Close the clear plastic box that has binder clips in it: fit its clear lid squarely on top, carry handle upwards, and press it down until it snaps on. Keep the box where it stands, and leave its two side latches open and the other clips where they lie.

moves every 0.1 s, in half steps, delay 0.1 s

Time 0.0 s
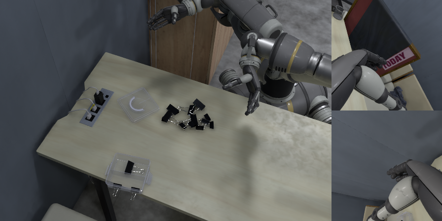C555 R491740510458491410414535537081t513490603i518589604m503589605r489590602l476588586e489754602 L546737422427518435433469567081t513510603i518411604m503411605r489410602l476412586e630726432

hold
Lm500501500
Li498500500m500516499r500509501l500502501
Li496500500m500537488r500536496l502520506
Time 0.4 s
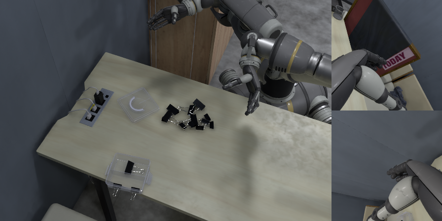C555 R491740510458491410414535537081t513490603i518589604m503589605r489590602l476588586e489754602 L546737422427519435433469567081t513510603i517411604m503414605r489412602l476413586e630726432

Li496500500m501547468r502554473l505545497
Li497500500m502536463r502544457l506552473
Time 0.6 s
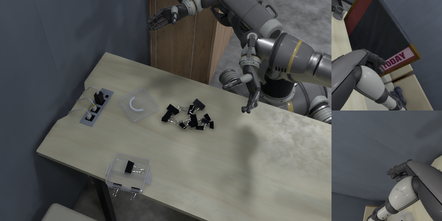C555 R491740510458491410414535537081t513490603i518589604m503589605r489590602l476588586e489754602 L546737422427519435433469567069t513510603i514411604m504447593r489446597l478434591e630726432

Lm501516473r502521462l504533460
Lm501504488l501511468
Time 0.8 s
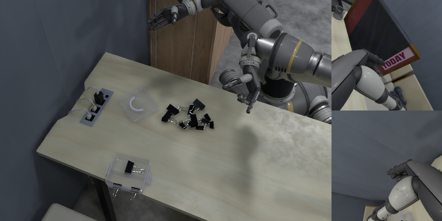C555 R491740510458491410414535537081t513490603i518589604m503589605r489590602l476588586e489754602 L546737422427519435433469567061t513510603i513411604m505463569r491467564l482468565e630726432

Lm500501494l500500487
Lm500500496r500500496l500500496
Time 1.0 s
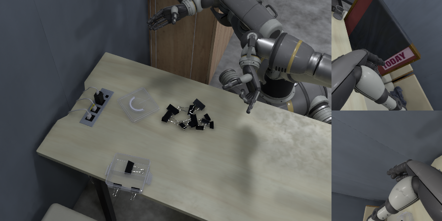C555 R491740510458491410414535537081t513490603i518589604m503589605r489590602l476588586e489754602 L546737422427519435433469567061t513511603i513411604m505463565r491467559l482468552e630726432

L501500498m500500497r500499496
L503504492501500498500
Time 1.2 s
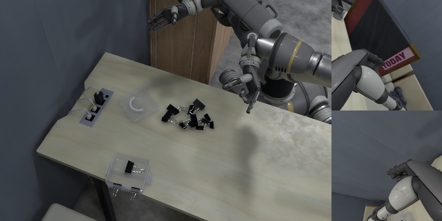C555 R491740510458491410414535537081t513490603i518589604m503589605r489590602l476588586e489754602 L546737422427519435433469567061t513511603i513411604m505463563r491467557l482468551e630726432

L508508481503500495500
L511514469505502492500
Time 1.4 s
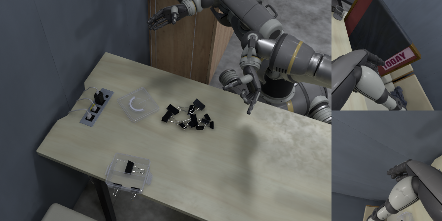C555 R491740510458491410414535537081t513490603i518589604m503589605r489590602l476588586e489754602 L547737421427521435432469567061t513511603i513411604m505463562r491466555l482468550e631728431

L515522459507504490500e524546478
L514532452507508486500e525560473
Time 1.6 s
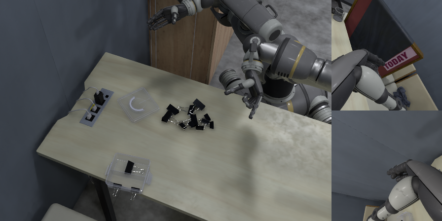C555 R491740510458491410414535537081t513490603i518589604m503589605r489590602l476588586e489754602 L549740416427525437432470567061t513511603i513411604m505463562r491466555l482468550e633733428

L509542449509512482500e521572468
L501554448510516478500e511582464
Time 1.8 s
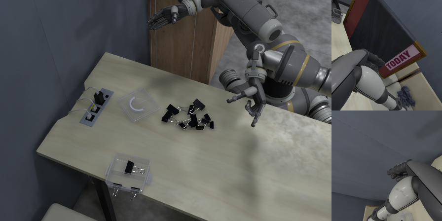C555 R491740510458491410414535537081t513490603i518589604m503589605r489590602l476588586e489754603 L550744411426532441433472569061t513511603i513411604m505463562r491466555l482468550e636741425

L490562453509520475500e502592461
L476570463509526472500e486598460
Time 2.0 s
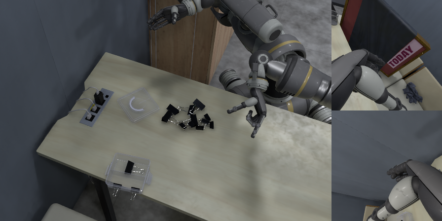C555 R491740510458491410414535537081t513490603i518589604m503589605r489590602l476588586e489754603 L549751406425541448436476573061t513511603i513411604m505463562r491466555l482468550e636751421

L460574477507534471500e472598463
L443574492502540471500e461594465
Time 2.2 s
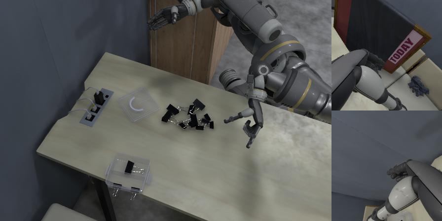C555 R491740510458491410414535537081t513490603i518589604m503589605r489590602l476588586e489754602 L545760403424551459443480580061t513511603i513411604m505463562r491466555l482468550e633762416

L428568508496546469500e441588469
L417560525492550468500e425576472
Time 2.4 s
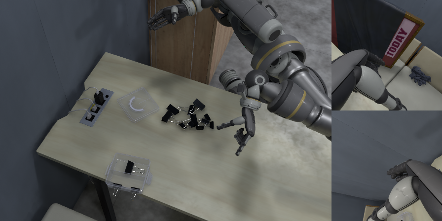C555 R491740510458491410414535537081t513490603i518589604m503589605r489590602l476588586e489754602 L537767404424559471456486589061t513511603i513411604m505463562r491466555l482468550e627771413

L410552539488550471500e419566478
L407536551481552474500e412550485
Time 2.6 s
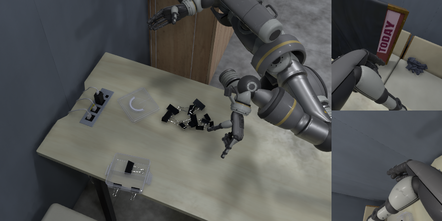C555 R491740509458491410414535537081t513490603i518589604m503589605r489590602l476588586e489754602 L528773408427566483472494596061t513511603i513411604m505463562r491466555l482468550e618778410

L411530559478550476500e414536492
L422518561475546479500e421522496
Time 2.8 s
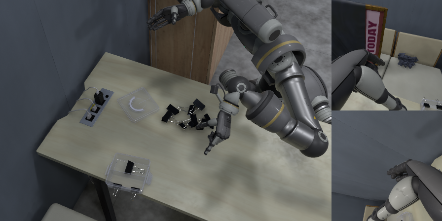C555 R491740510458491410414535537081t513490603i518589604m503589605r489590602l476588586e489754602 L518777415431572491491504599061t513511603i513411604m505463562r491466555l482468550e609783409

L433512559474540481500e428514501
L443506554478534483500e440504501
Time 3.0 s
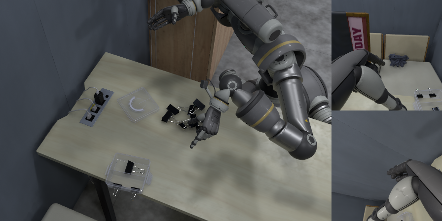C555 R491740510458491410414535537081t513490603i518589604m503589605r489590602l476588586e489754602 L511778421436576494507514599061t513511603i513411604m505463562r491466555l482468550e600784409

L457502544482526488500
L470500531487518494500
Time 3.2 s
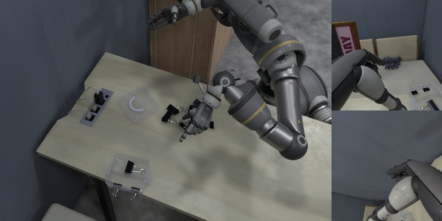C555 R491740510458491410414535537081t513490603i518589604m503589605r489590602l476588586e489754602 L506778426439579495517520596061t513511603i513411604m505463562r491466555l482468550e595784410

L485502516492510497500
L496500507
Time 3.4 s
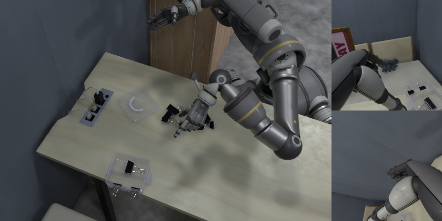C555 R491740510458491410414535537081t513490603i518589604m503589605r489590602l476588586e489754602 L504779428440580495522523595061t513511603i513411604m505463562r491466555l482468550e592785410

hold
hold
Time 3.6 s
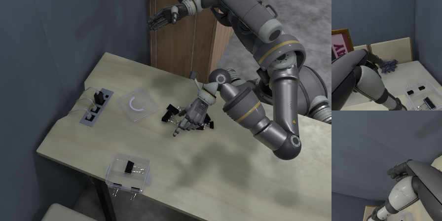C555 R491740510458491410414535537081t513490603i518589604m503589605r489590602l476588586e489754602 L504778429440580494522523595061t513511603i513411604m505463562r491466555l482468550e592785410

L499502502501502498500
L492508512501504496500t500497501i500503501
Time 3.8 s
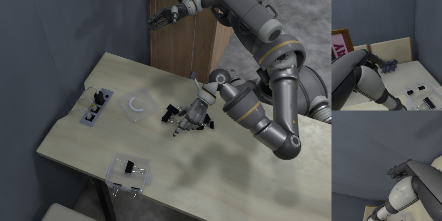C555 R491740510458491410414535537081t513490603i518589604m503589605r489590602l476588586e489754602 L504779429440580495523523595061t513511603i513411604m505463562r491466555l482468550e592785410

L484518525499508494500t500493501i500507501
L473530545497512491500t500491499i500510498
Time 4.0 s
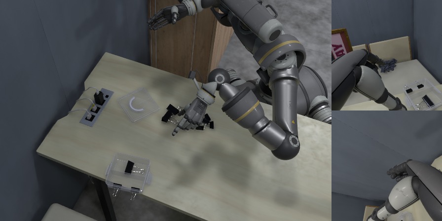C555 R491740510458491410414535537081t513490603i518589604m503589605r489590602l476588586e489754602 L502780431442581496526523594056t513508604i513415605m505463562r491466555l482468550e590786410

L465540558495516485500t500489494i500510493
L457546570495520482500t500489489i500509489
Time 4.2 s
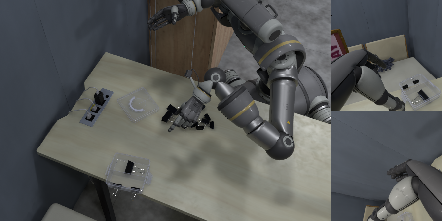C555 R491740510458491410414535537081t513490603i518589604m503589605r489590602l476588586e489754602 L498785438446584498532523592045t513500603i513423602m505463562r491466555l482468550e584787412

L451554578496522481500t500489488i500509489e431506522
L449556581496522481500t500490491i500509493e433494523
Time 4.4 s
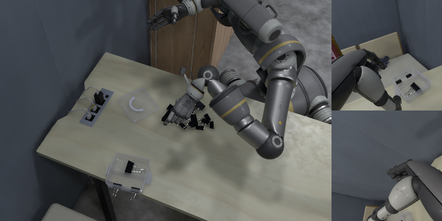C555 R491740510458491410414535537081t513490603i518589604m503589605r489590602l476588586e489754602 L493791446452588501541521589034t513493595i513429595m505463562r491466555l482468550e576789414

L450556580495520482500t501490496i501510497e433486526
L452558581495520482500t501490498i501510499e430494531
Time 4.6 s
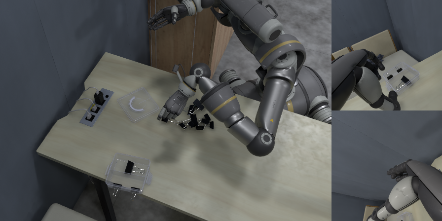C555 R491740510458491410414535537081t513490603i518589604m503589605r489590602l476588586e489754602 L488797455459591503549520585026t513487591i513435592m505463562r491466555l482468550e568787417

L450558580496522481500t501490500i500505500
L450558580496522481500i501505500
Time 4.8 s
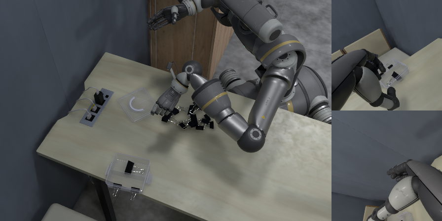C555 R491740510458491410414535537081t513490603i518589604m503589605r489590602l476588586e489754602 L483803463466594504557518580017t514481591i514440592m505463562r491466555l482468550e560788421

L451558578496522481500t499500500i500502499
L453560579496524481500t500500498i501508497m500500498r500500499l501499498
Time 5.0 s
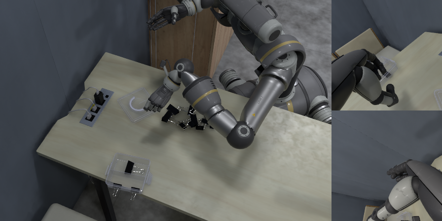C555 R491740510458491410414535537081t513490603i518589604m503589605r489590602l476588586e489754602 L478810472473596505565514575013t514478591i514442591m505463562r491466555l482468550e553790426

L451562578496524481500t500505499i500502500m501500500r500501500l500499500
L451564578494526480500t501500500i500501501m500500501r500500501
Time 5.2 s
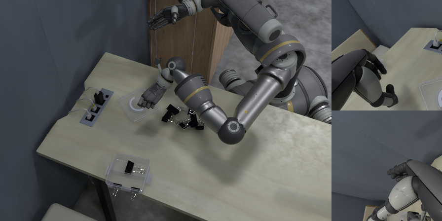C555 R491740510458491410414535537081t513490603i518589604m503589605r489590602l476588586e489754602 L473817480481598506572510568013t514480590i515445590m505463561r492466555l482467549e546792432

L453564576494526480500t500499500i500500501m500500501r500500501
L458560568496524481500t501492498i501506497m500500499r500499498l501500499
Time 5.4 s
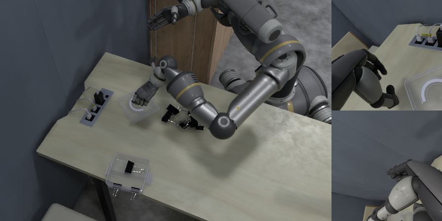C555 R491740510458491410414535537081t513490603i518589604m503589605r489590602l476588586e489754602 L468824489490599505579505561013t514480590i514444591m505463562r492466556l482467550e540793439

L465556558497520483500t500499500i500500501m499500500r500500499l501500500
L474544543498514489500t500500501i500500501m500500501
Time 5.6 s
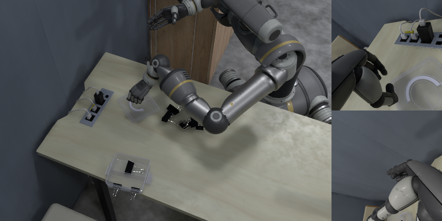C555 R491740510458491410414535537081t513490603i518589604m503589605r489590602l476588586e489754602 L464830495497600504584501554008t515476589i515448590m505463562r492466555l482467550e536795444

L483534530t500501502i499497502m500500501r500500501
L490518515t500500501
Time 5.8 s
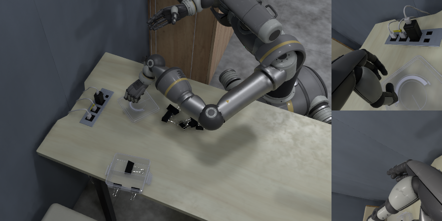C555 R491740510458491410414535537081t513490603i518589604m503589605r489590602l476588586e489754602 L462834498499600503585499552010t514478590i515446592m505464563r492466555l482467550e534796448

hold
Li500499500
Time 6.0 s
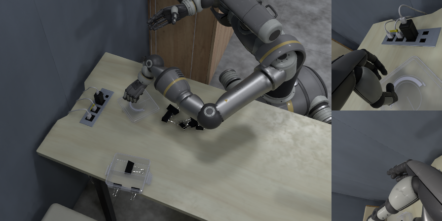C555 R491740510458491410414535537081t513490603i518589604m503589605r489590602l476588586e489754602 L461834499499600504585499552010t514477591i514445592m505463563r492466555l482467550e534796449

hold
Lt500498500i500501500
L496512495t500497499i500503499
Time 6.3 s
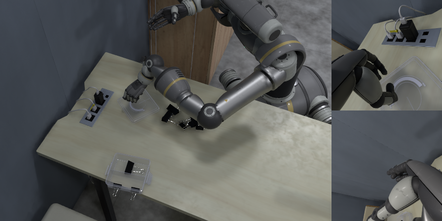C555 R491740510458491410414535537081t513490603i518589604m503589605r489590602l476588586e489754602 L461834499499600504585499552010t514477591i514444592m505463563r492466555l482467550e534796448

L489524491t500499500i500502500
L486536488t500499499i500502499
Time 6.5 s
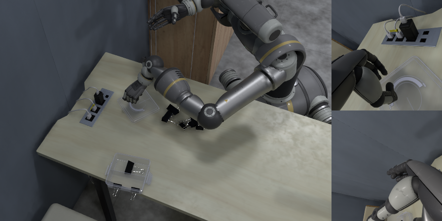C555 R491740510458491410414535537081t513490603i518589604m503589605r489590602l476588586e489754602 L460837498499600504585499552008t514475590i515446591m505464563r492466555l482467550e534797448

L487542491499500502500t501496498i501504498m500500498r500500498l500500498
L492544495t500499500i500499500m499500500r500501500l500501500
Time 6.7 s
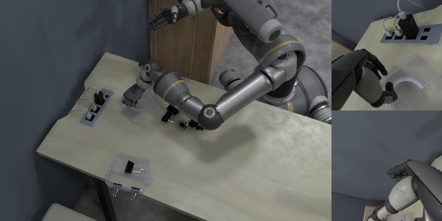C555 R491740510458491410414535537081t513490603i518589604m503589605r489590602l476588586e489754602 L459841497498600503585500552006t514474590i515447591m505464562r492466555l482467550e534799449

L495540497t500501501i500499501m500500501r500500501
L498532499m500500501r500500501l500500501
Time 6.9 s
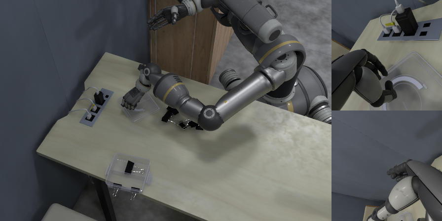C555 R491740510458491410414535537081t513490603i518589604m503589605r489590602l476588586e489754602 L458846496498600503585500552006t515474590i515447591m505464562r492467555l482468550e535801449

L500522500
L500510500
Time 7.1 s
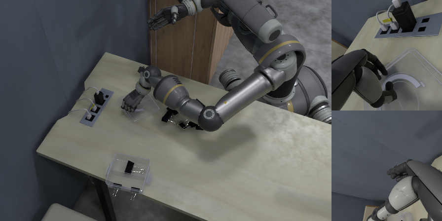C555 R491740510458491410414535537081t513490603i518589604m503589605r489590602l476588586e489754602 L458848497498600503585500552007t514475591i515446592m505464563r492466556l482467550e535802450

L500504500
hold
hold
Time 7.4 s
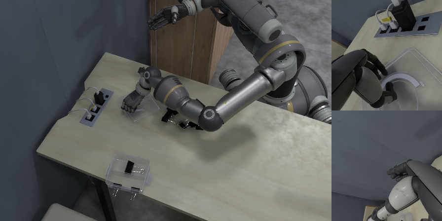C555 R491740510458491410414535537081t513490603i518589604m503589605r489590602l476588586e489754602 L458848497498600503585500552007t514475590i515446591m505464562r492466556l482467550e535802450

Lt500496500i500503500
Lt500495500i500505500
hold
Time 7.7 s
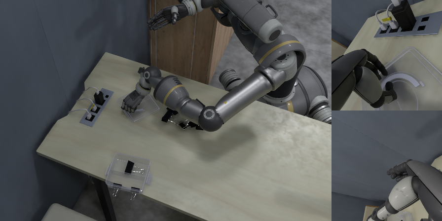C555 R491740510458491410414535537081t513490603i518589604m503589605r489590602l476588586e489754602 L458848497498600503585500552004t514472590i515449591m505464562r492466556l482467550e535802450

Li500504500
Lt500498500i500504500
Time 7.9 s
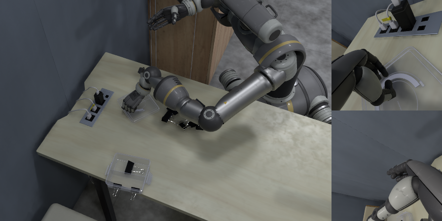C555 R491740510458491410414535537081t513490603i518589604m503589605r489590602l476588586e489754602 L458849497498600503585500552000t514470590i515451591m505464562r492466556l482467550e535802450

Li500504500
Lt500497500i500504500
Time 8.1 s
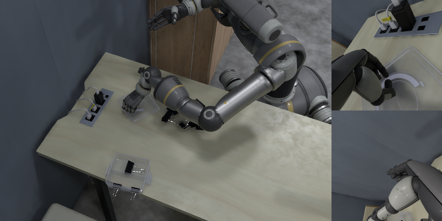C555 R491740510458491410414535537081t513490603i518589604m503589605r489590602l476588586e489754602 L458849497498600503585500552000t514469590i516453591m505464562r492466556l482467550e535802450

Lt500502500i500504500
Lt500498499i500502499
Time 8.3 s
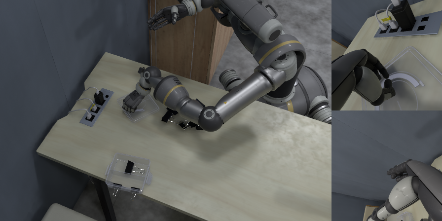C555 R491740510458491410414535537081t513490603i518589604m503589605r489590602l476588586e489754602 L458849497498600503585500552000t514469590i516456591m505464562r492466556l482467550e535802450

Lt501497498i501502498m500500499r500500499l500500499
L500504500t501495499i501502499m500500498r500500498l500500498
hold
Lt500497499m500500498r500500498
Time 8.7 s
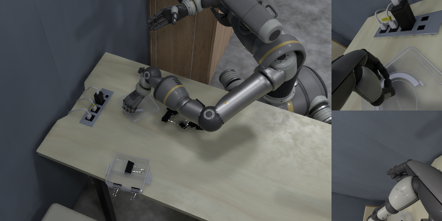C555 R491740510458491410414535537081t513490603i518589604m503589605r489590602l476588586e489754602 L458849497498600503585500552000t515468590i517456591m505464561r492466554l482467548e535802450

hold
Li500503499
Ll501500499
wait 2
L500502500t501496498i500503498m500500499r500499499
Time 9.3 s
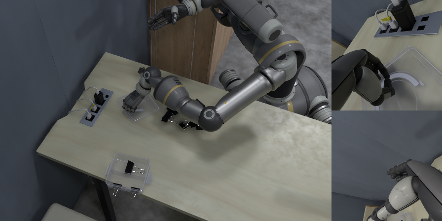C555 R491740510458491410414535537081t513490603i518589604m503589605r489590602l476588586e489754602 L458849497498600503585500552000t515468589i516456591m505464559r492466552l482467547e535802450

L500500500
L500498500t501494498i501505498l500499499
L500496500
L500492500t501493497i501506496m500500499r500500499
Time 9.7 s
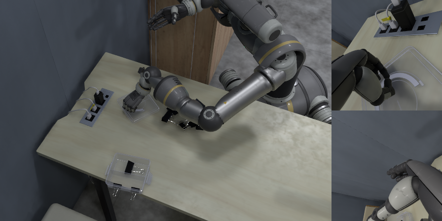C555 R491740510458491410414535537081t513490603i518589604m503589605r489590602l476588586e489754602 L458848497498600503585500552000t515468590i517457591m505464559r492465552l482466547e535802450

L500486500t501492496i501508495m500499498l500500499
L498480499t501491495r500500499
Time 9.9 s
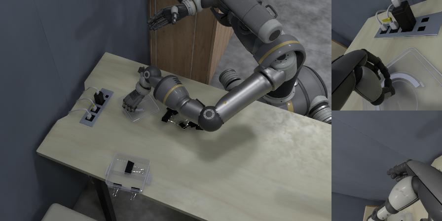C555 R491740510458491410414535537081t513490603i518589604m503589605r489590602l476588586e489754602 L458847497498600503585500552000t515468590i516456591m505463558r492466551l482466546e535802449

L498476499t501490495i502509494
L501468498
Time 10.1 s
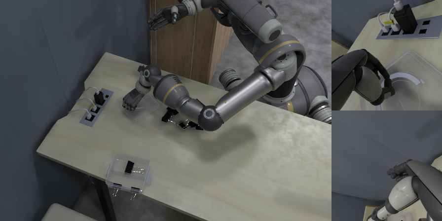C555 R491740510458491410414535537081t513490603i518589604m503589605r489590602l476588586e489754602 L458844496498600503585500552000t515467590i516456591m505463557r492466551l482466546e535800449

L501462498t501489494i502511493m500500499r500499499l500500499
L499458494
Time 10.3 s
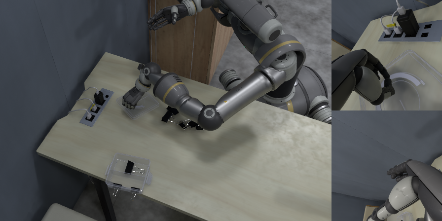C555 R491740510458491410414535537081t513490603i518589604m503589605r489590602l476588586e489754602 L458840496498600503585500552000t515467590i516456591m505463557r492465551l482466546e534798449

L499460490t502488493i503512492r500499498
L500466486
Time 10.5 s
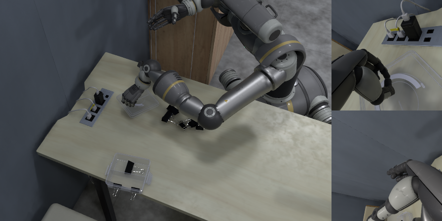C555 R491740510458491410414535537081t513490603i518589604m503589605r489590602l476588586e489754602 L458836495498600503585500552000t515467590i516457592m505463556r492465550l482466545e534796448

L498474484t502487492i503513491m500500499l500499499
L498488492
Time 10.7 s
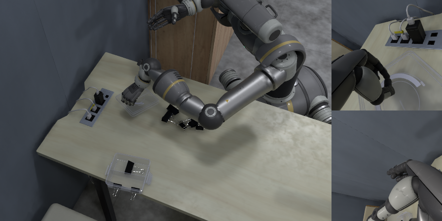C555 R491740510458491410414535537081t513490603i518589604m503589605r489590602l476588586e489754602 L458833494498600503585500552000t515467590i516457592m505463556r492464549l482466545e535794447

L499496497t502485491i503514489m500500498
hold
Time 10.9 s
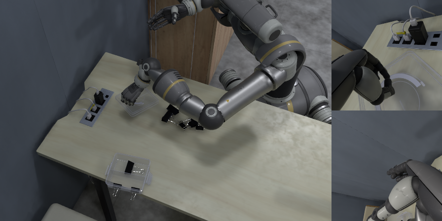C555 R491740510458491410414535537081t513490603i518589604m503589605r489590602l476588586e489754602 L458833493498600503585500552000t515467591i516457592m505463555r492464549l482465544e535794446

L500500500t503484490i504515488r500500499l500500499
L501500496
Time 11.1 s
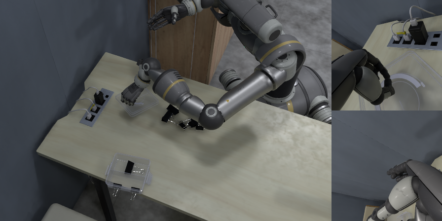C555 R491740510458491410414535537081t513490603i518589604m503589605r489590602l476588586e489754602 L458832493498600503585500552000t515467591i516457592m505463554r492464549l482465544e535794446

L500496474502492501500t503483489i504516487
L499490447503484502500
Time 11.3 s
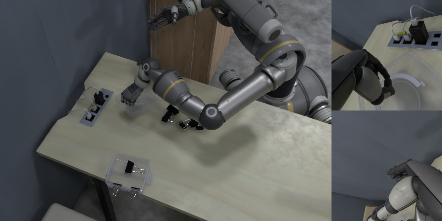C555 R491740510458491410414535537081t513490603i518589604m503589605r489590602l476588586e489754602 L458832491497600503584500554000t515467591i516457592m505463554r492464548l481465543e535794445

L498486420505478503500
L497486405508476503500
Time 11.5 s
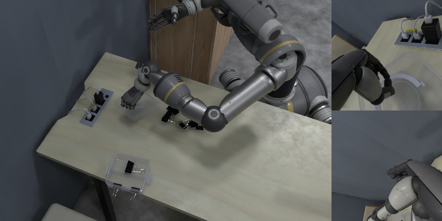C555 R491740510458491410414535537081t513490603i518589604m503589605r489590602l476588586e489754602 L458831483496600505580500561000t515467591i516457592m505463554r492464548l481465543e538793441

L497488398506476502500
L497490398505476503500m500499499r499499499
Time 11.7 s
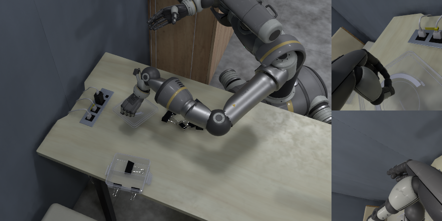C555 R491740510458491410414535537081t513490603i518589604m503589605r489590602l476588586e489754602 L458829472495600507574499567000t515467591i516457592m505463554r492464548l481465543e542793437

L497490398504478505500
L498494396503478502500
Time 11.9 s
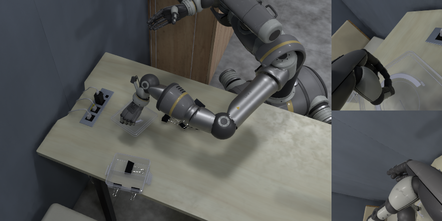C555 R491740510458491410414535537081t513490603i518589604m503589605r489590602l476588586e489754602 L457828461492599508568499573000t515467591i516457592m505462553r491464547l481465543e545792433

L498496396503478502500
L497496398504478505500
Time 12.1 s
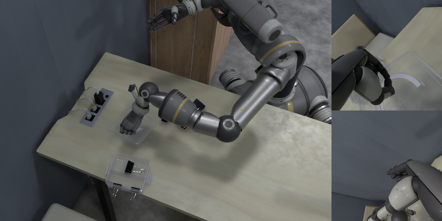C555 R491740510458491410414535537081t513490603i518589604m503589605r489590602l476588586e489754602 L457828450491599509561498579000t515467591i516457592m505462553r491464547l481465543e548791430

L497500398504478505500
L498502396504476505500
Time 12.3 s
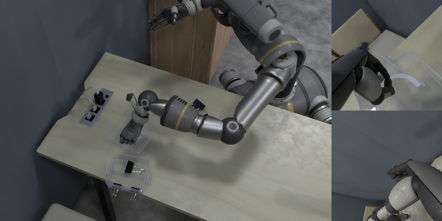C555 R491740510458491410414535537081t513490603i518589604m503589605r489590602l476588586e489754602 L457828439488599510555498584000t515467591i516457592m505462553r491464547l481465543e551791428

L497506398504474505500
L498510401504472505500
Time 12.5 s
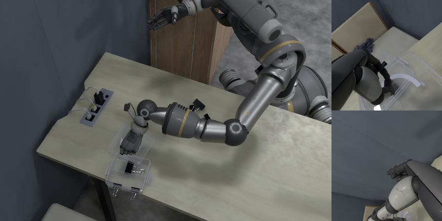C555 R491740510458491410414535537081t513490603i518589604m503589605r489590602l476588586e489754602 L457828427485598510546498589000t515467591i516457592m505462553r491464547l481465543e552791427

L499514413501474506500
L499516425501476506500
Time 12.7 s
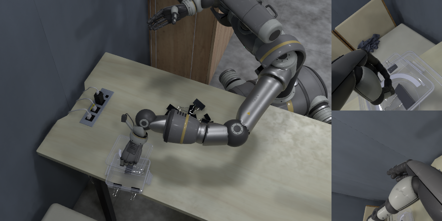C555 R491740510458491410414535537081t513490603i518589604m503589605r489590602l476588586e489754602 L457830418483598509537498593000t515467591i516457592m505462553r491464547l481465543e553791427

L500518445502484504500
L500518464501492503500
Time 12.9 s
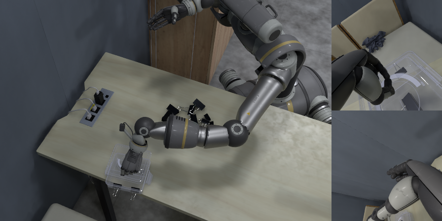C555 R491740510458491410414535537081t513490603i518589604m503589605r489590602l476588586e489754602 L456831411481598509531497595000t515467591i516457592m505462553r491464547l481465543e553791427

L500512481
hold
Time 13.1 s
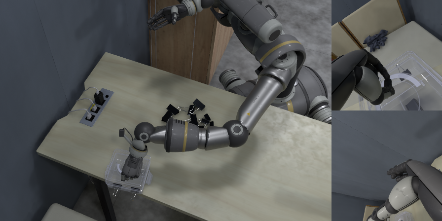C555 R491740510458491410414535537081t513490603i518589604m503589605r489590602l476588586e489754602 L457833409480598509530497595000t515467591i516457592m505462553r491464547l481465543e553792427

L500500500
hold
hold
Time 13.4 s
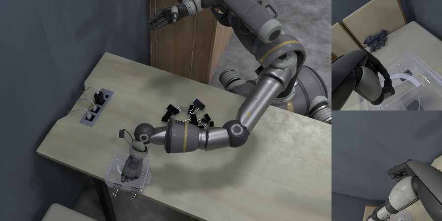C555 R491740510458491410414535537081t513490603i518589604m503589605r489590602l476588586e489754602 L457833409480598509530498595000t515467591i516457592m505462553r491464547l481465543e553792427

L499502502
L499504502
L499506502
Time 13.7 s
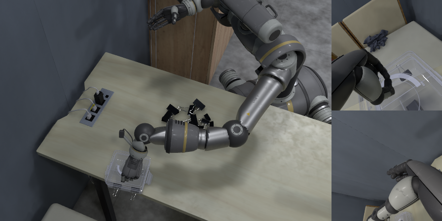C555 R491740510458491410414535537081t513490603i518589604m503589605r489590602l476588586e489754602 L456834409480598509530498595000t515467591i516457592m505462553r491464547l481465543e553792427

L500510500
L500510500
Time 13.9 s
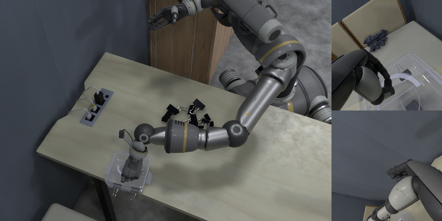C555 R491740510458491410414535537081t513490603i518589604m503589605r489590602l476588586e489754602 L456835409480598509530498595000t515467591i516457592m505462553r491464547l481465543e553793427

L500508500
L499506502
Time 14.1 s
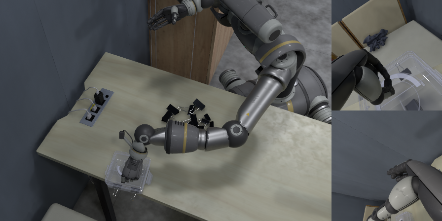C555 R491740510458491410414535537081t513490603i518589604m503589605r489590602l476588586e489754602 L456835409480598509530498595000t515467591i516457592m505462553r491464547l481465543e553793427

L500508500
L500508500
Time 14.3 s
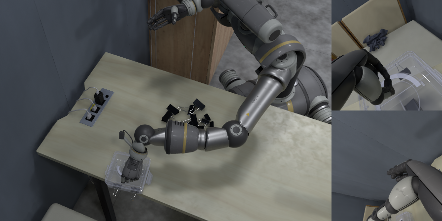C555 R491740510458491410414535537081t513490603i518589604m503589605r489590602l476588586e489754602 L456836409480598509530498595000t515467591i516457592m505462553r491464547l481465543e553793427

L500508500
L500512500
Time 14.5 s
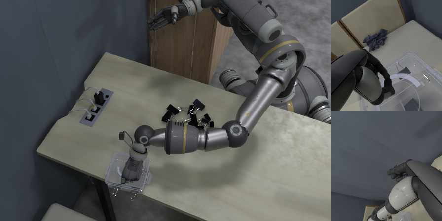C555 R491740510458491410414535537081t513490603i518589604m503589605r489590602l476588586e489754602 L456837409480598509530498595000t515467591i516457592m505462553r491464547l481465543e552794427

L501516498
L501514498
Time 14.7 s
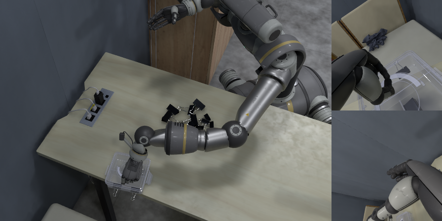C555 R491740510458491410414535537081t513490603i518589604m503589605r489590602l476588586e489754602 L456839409480598509530498595000t515467590i516457592m505462553r491464547l481465543e553794428

L500512500
L500516500t502484490i504516486
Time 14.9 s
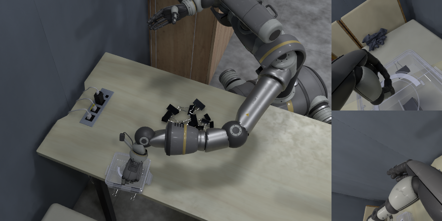C555 R491740510458491410414535537081t513490603i518589604m503589605r489590602l476588586e489754602 L456839409480598509530498595000t515467590i516457592m505462553r491464547l481465543e552795428

L500516500
L500516500501500498500
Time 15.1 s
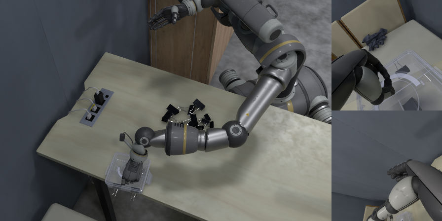C555 R492740510458491410414535537081t513490603i518589604m503589605r489590602l476588586e489754602 L456839409479597509530498595000t515467590i516457591m505462553r491464547l481465543e552795428

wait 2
L500512500
L500508500t502488494i503513491
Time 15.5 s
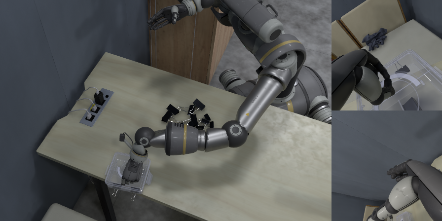C555 R491740510458491410414535537081t513490603i518589604m503589605r489590602l476588586e489754602 L456839409480597509530498595000t515467590i516457591m505462553r491464547l481465543e552795428

Lt500496498i501505497
Lt500501500i500499500
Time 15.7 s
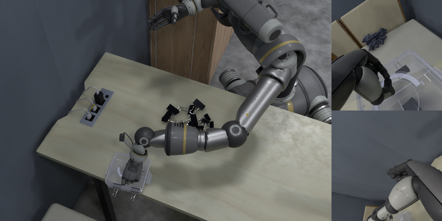C555 R491740510458491410414535537081t513490603i518589604m503589605r489590602l476588586e489754602 L456839409480598509530498595000t515468589i516456591m505462553r491464547l481465543e552795428

hold
Lt500501500
L502506501t500502501i500498501
Lt500504501i499496501
L500506500t499509502i498489501m500501503r500501502l500500501
Lt499511502i498487501m500501506l501502503
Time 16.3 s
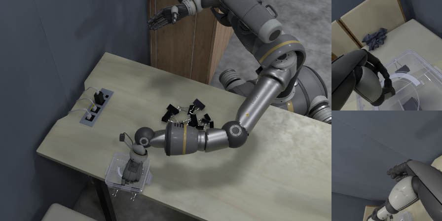C555 R491740510458491410414535537081t513490603i518589604m503589605r489590602l476588586e489754602 L456839409480598509530498595000t515469589i516455590m505462553r491464547l481465543e552795428

Lt499512502i498488501m500501506r500502505l501501504
L500504500t499509501i498491501m500501506r500501503l500501502
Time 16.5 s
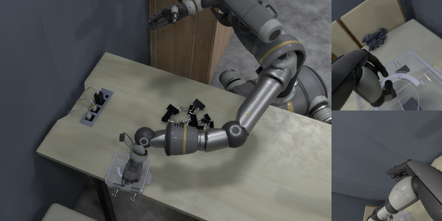C555 R491740510458491410414535537081t513490603i518589604m503589605r489590602l476588586e489754602 L456839409480598509530498595007t515475590i515447591m505463557r491465549l482467545e552795428

L500490500t499504501i499497501m500500505r500501506l500500504
L500474500499500502500t500499500i500501500m500500503
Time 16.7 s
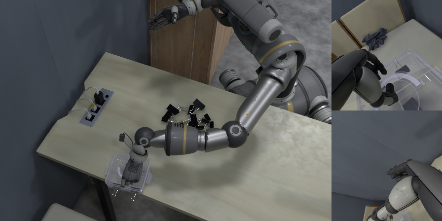C555 R491740510458491410414535537081t513490603i518589604m503589605r489590602l476588586e489754602 L456839409480598509530497595014t514480590i514442591m505464560r491466552l482467547e552794428

L502452501495498508500t501491497i502509497m500500499r500500501l501500501
L503444502490496515500t502485494i503515493m500500497r500500498l501499498
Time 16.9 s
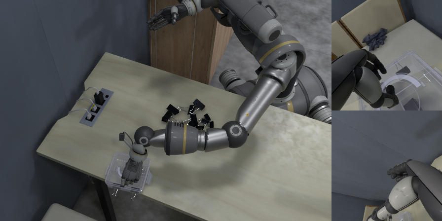C555 R491740510458491410414535537081t513490603i518589604m503589605r489590602l476588586e489754602 L456835409479597508530499595013t514479590i514443591m505463562r491466555l482467549e553793426

L503446502484494521500t500499501i500500501m500500501r500500501l501500501
L503456502479494525500t500503502i499498503m500500502r500500502
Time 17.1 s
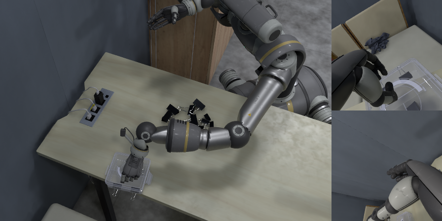C555 R491740510458491410414535537081t513490603i518589604m503589605r489590602l476588586e489754602 L456829409472596503528505596000t515470587i516453587m505463560r491466553l482466548e556791424

L503462502477492528500t500500501i500501502m499500500r501500500l500500501
L502466504479492529500t500502501i499498501m500500501r500500501l500500501
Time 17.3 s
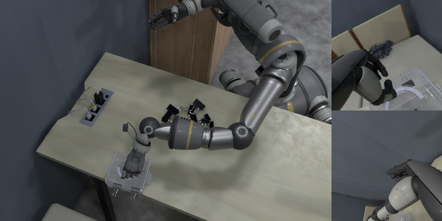C555 R491740510458491410414535537081t513490603i518589604m503589605r489590602l476588586e489754602 L456824409463593494525516596006t515474590i515448591m505464562r491466555l482467550e558792423

L502466504479494529500
L502466504479494529500m500500501r500500501e514494490
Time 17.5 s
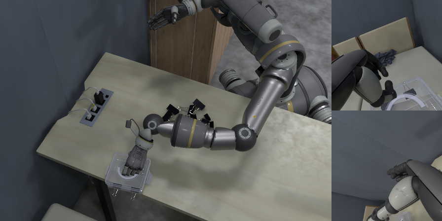C555 R491740510458491410414535537081t513490603i518589604m503589605r489590602l476588586e489754602 L456820409454587486520526595004t515473590i515449591m505464562r492466555l482467550e560792422

L501468506480494527500e505456489
L501468506481494526500e495416492
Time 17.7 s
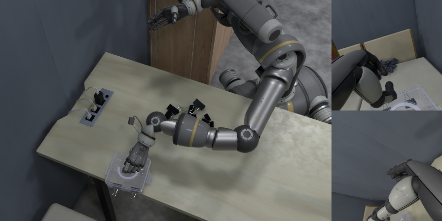C555 R491740510458491410414535537081t513490603i518589604m503589605r489590602l476588586e489754602 L456816409445581478514535593007t515475590i515447591m505464562r492466556l482467550e561788420

L503464502481494526500e487394501
L504458501481492526500e480390513
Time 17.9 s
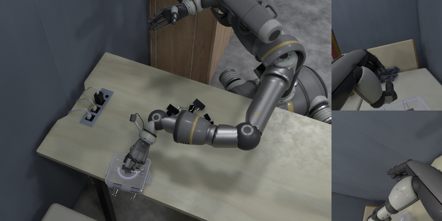C555 R491740510458491410414535537081t513490603i518589604m503589605r489590602l476588586e489754602 L456812410438573471508543590007t515475590i515446591m505464562r492466556l482467550e560777420

L504454498483492522500e482412517
L501450498486494517500e491440513
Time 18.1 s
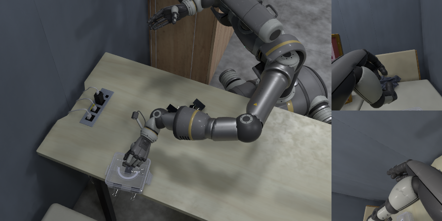C555 R491740510458491410414535537081t513490603i518589604m503589605r489590602l476588586e489754602 L456807410432564464502550586007t515475590i515446591m505464562r492466556l482467550e558767422

L501462498493498510500e497466508
L502482501498500503500
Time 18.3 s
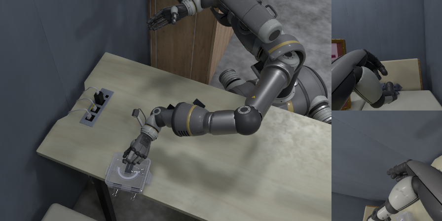C555 R491740510458491410414535537081t513490603i518589604m503589605r489590602l476588586e489754602 L457801409429558460497554584007t515475590i515446591m505464562r492466556l482467550e558763423

L500498500
hold
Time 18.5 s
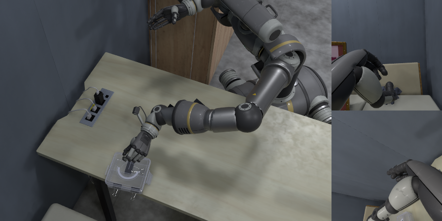C555 R491740510458491410414535537081t513490603i518589604m503589605r489590602l476588586e489754602 L457800409429558460497554584007t515475590i515446591m505464562r492466556l482467550e558762423

hold
hold
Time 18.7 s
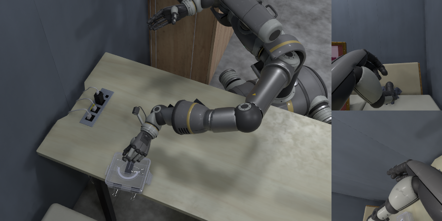C555 R491740510458491410414535537081t513490603i518589604m503589605r489590602l476588586e489754602 L457800409429558460497554584007t515475590i515446591m505464562r492466556l482467550e558762423

hold
hold
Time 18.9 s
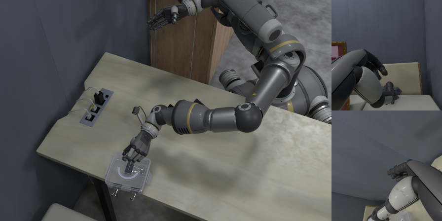C555 R491740510458491410414535537081t513490603i518589604m503589605r489590602l476588586e489754602 L457800409429558460497554584007t515475590i515446591m505464562r492466556l482467550e558762423

hold
hold
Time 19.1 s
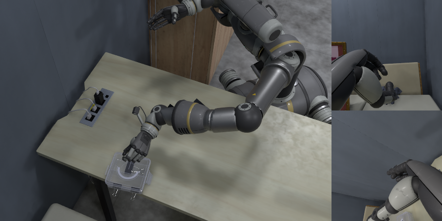C555 R491740510458491410414535537081t513490603i518589604m503589605r489590602l476588586e489754602 L457800409429558460497554584007t515475590i515446591m505464562r492466556l482467550e558762423

hold
hold
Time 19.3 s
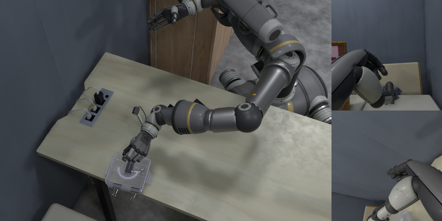C555 R491740510458491410414535537081t513490603i518589604m503589605r489590602l476588586e489754602 L457800409429558460497554584007t515475590i515446591m505464562r492466556l482467550e558762423

hold
hold
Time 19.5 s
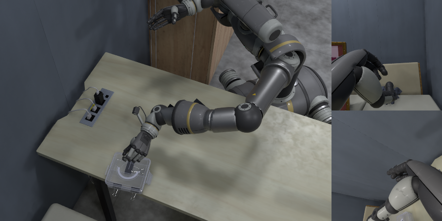C555 R491740510458491410414535537081t513490603i518589604m503589605r489590602l476588586e489754602 L457800409429558460497554584007t515475590i515446591m505464562r492466556l482467550e558762423

done
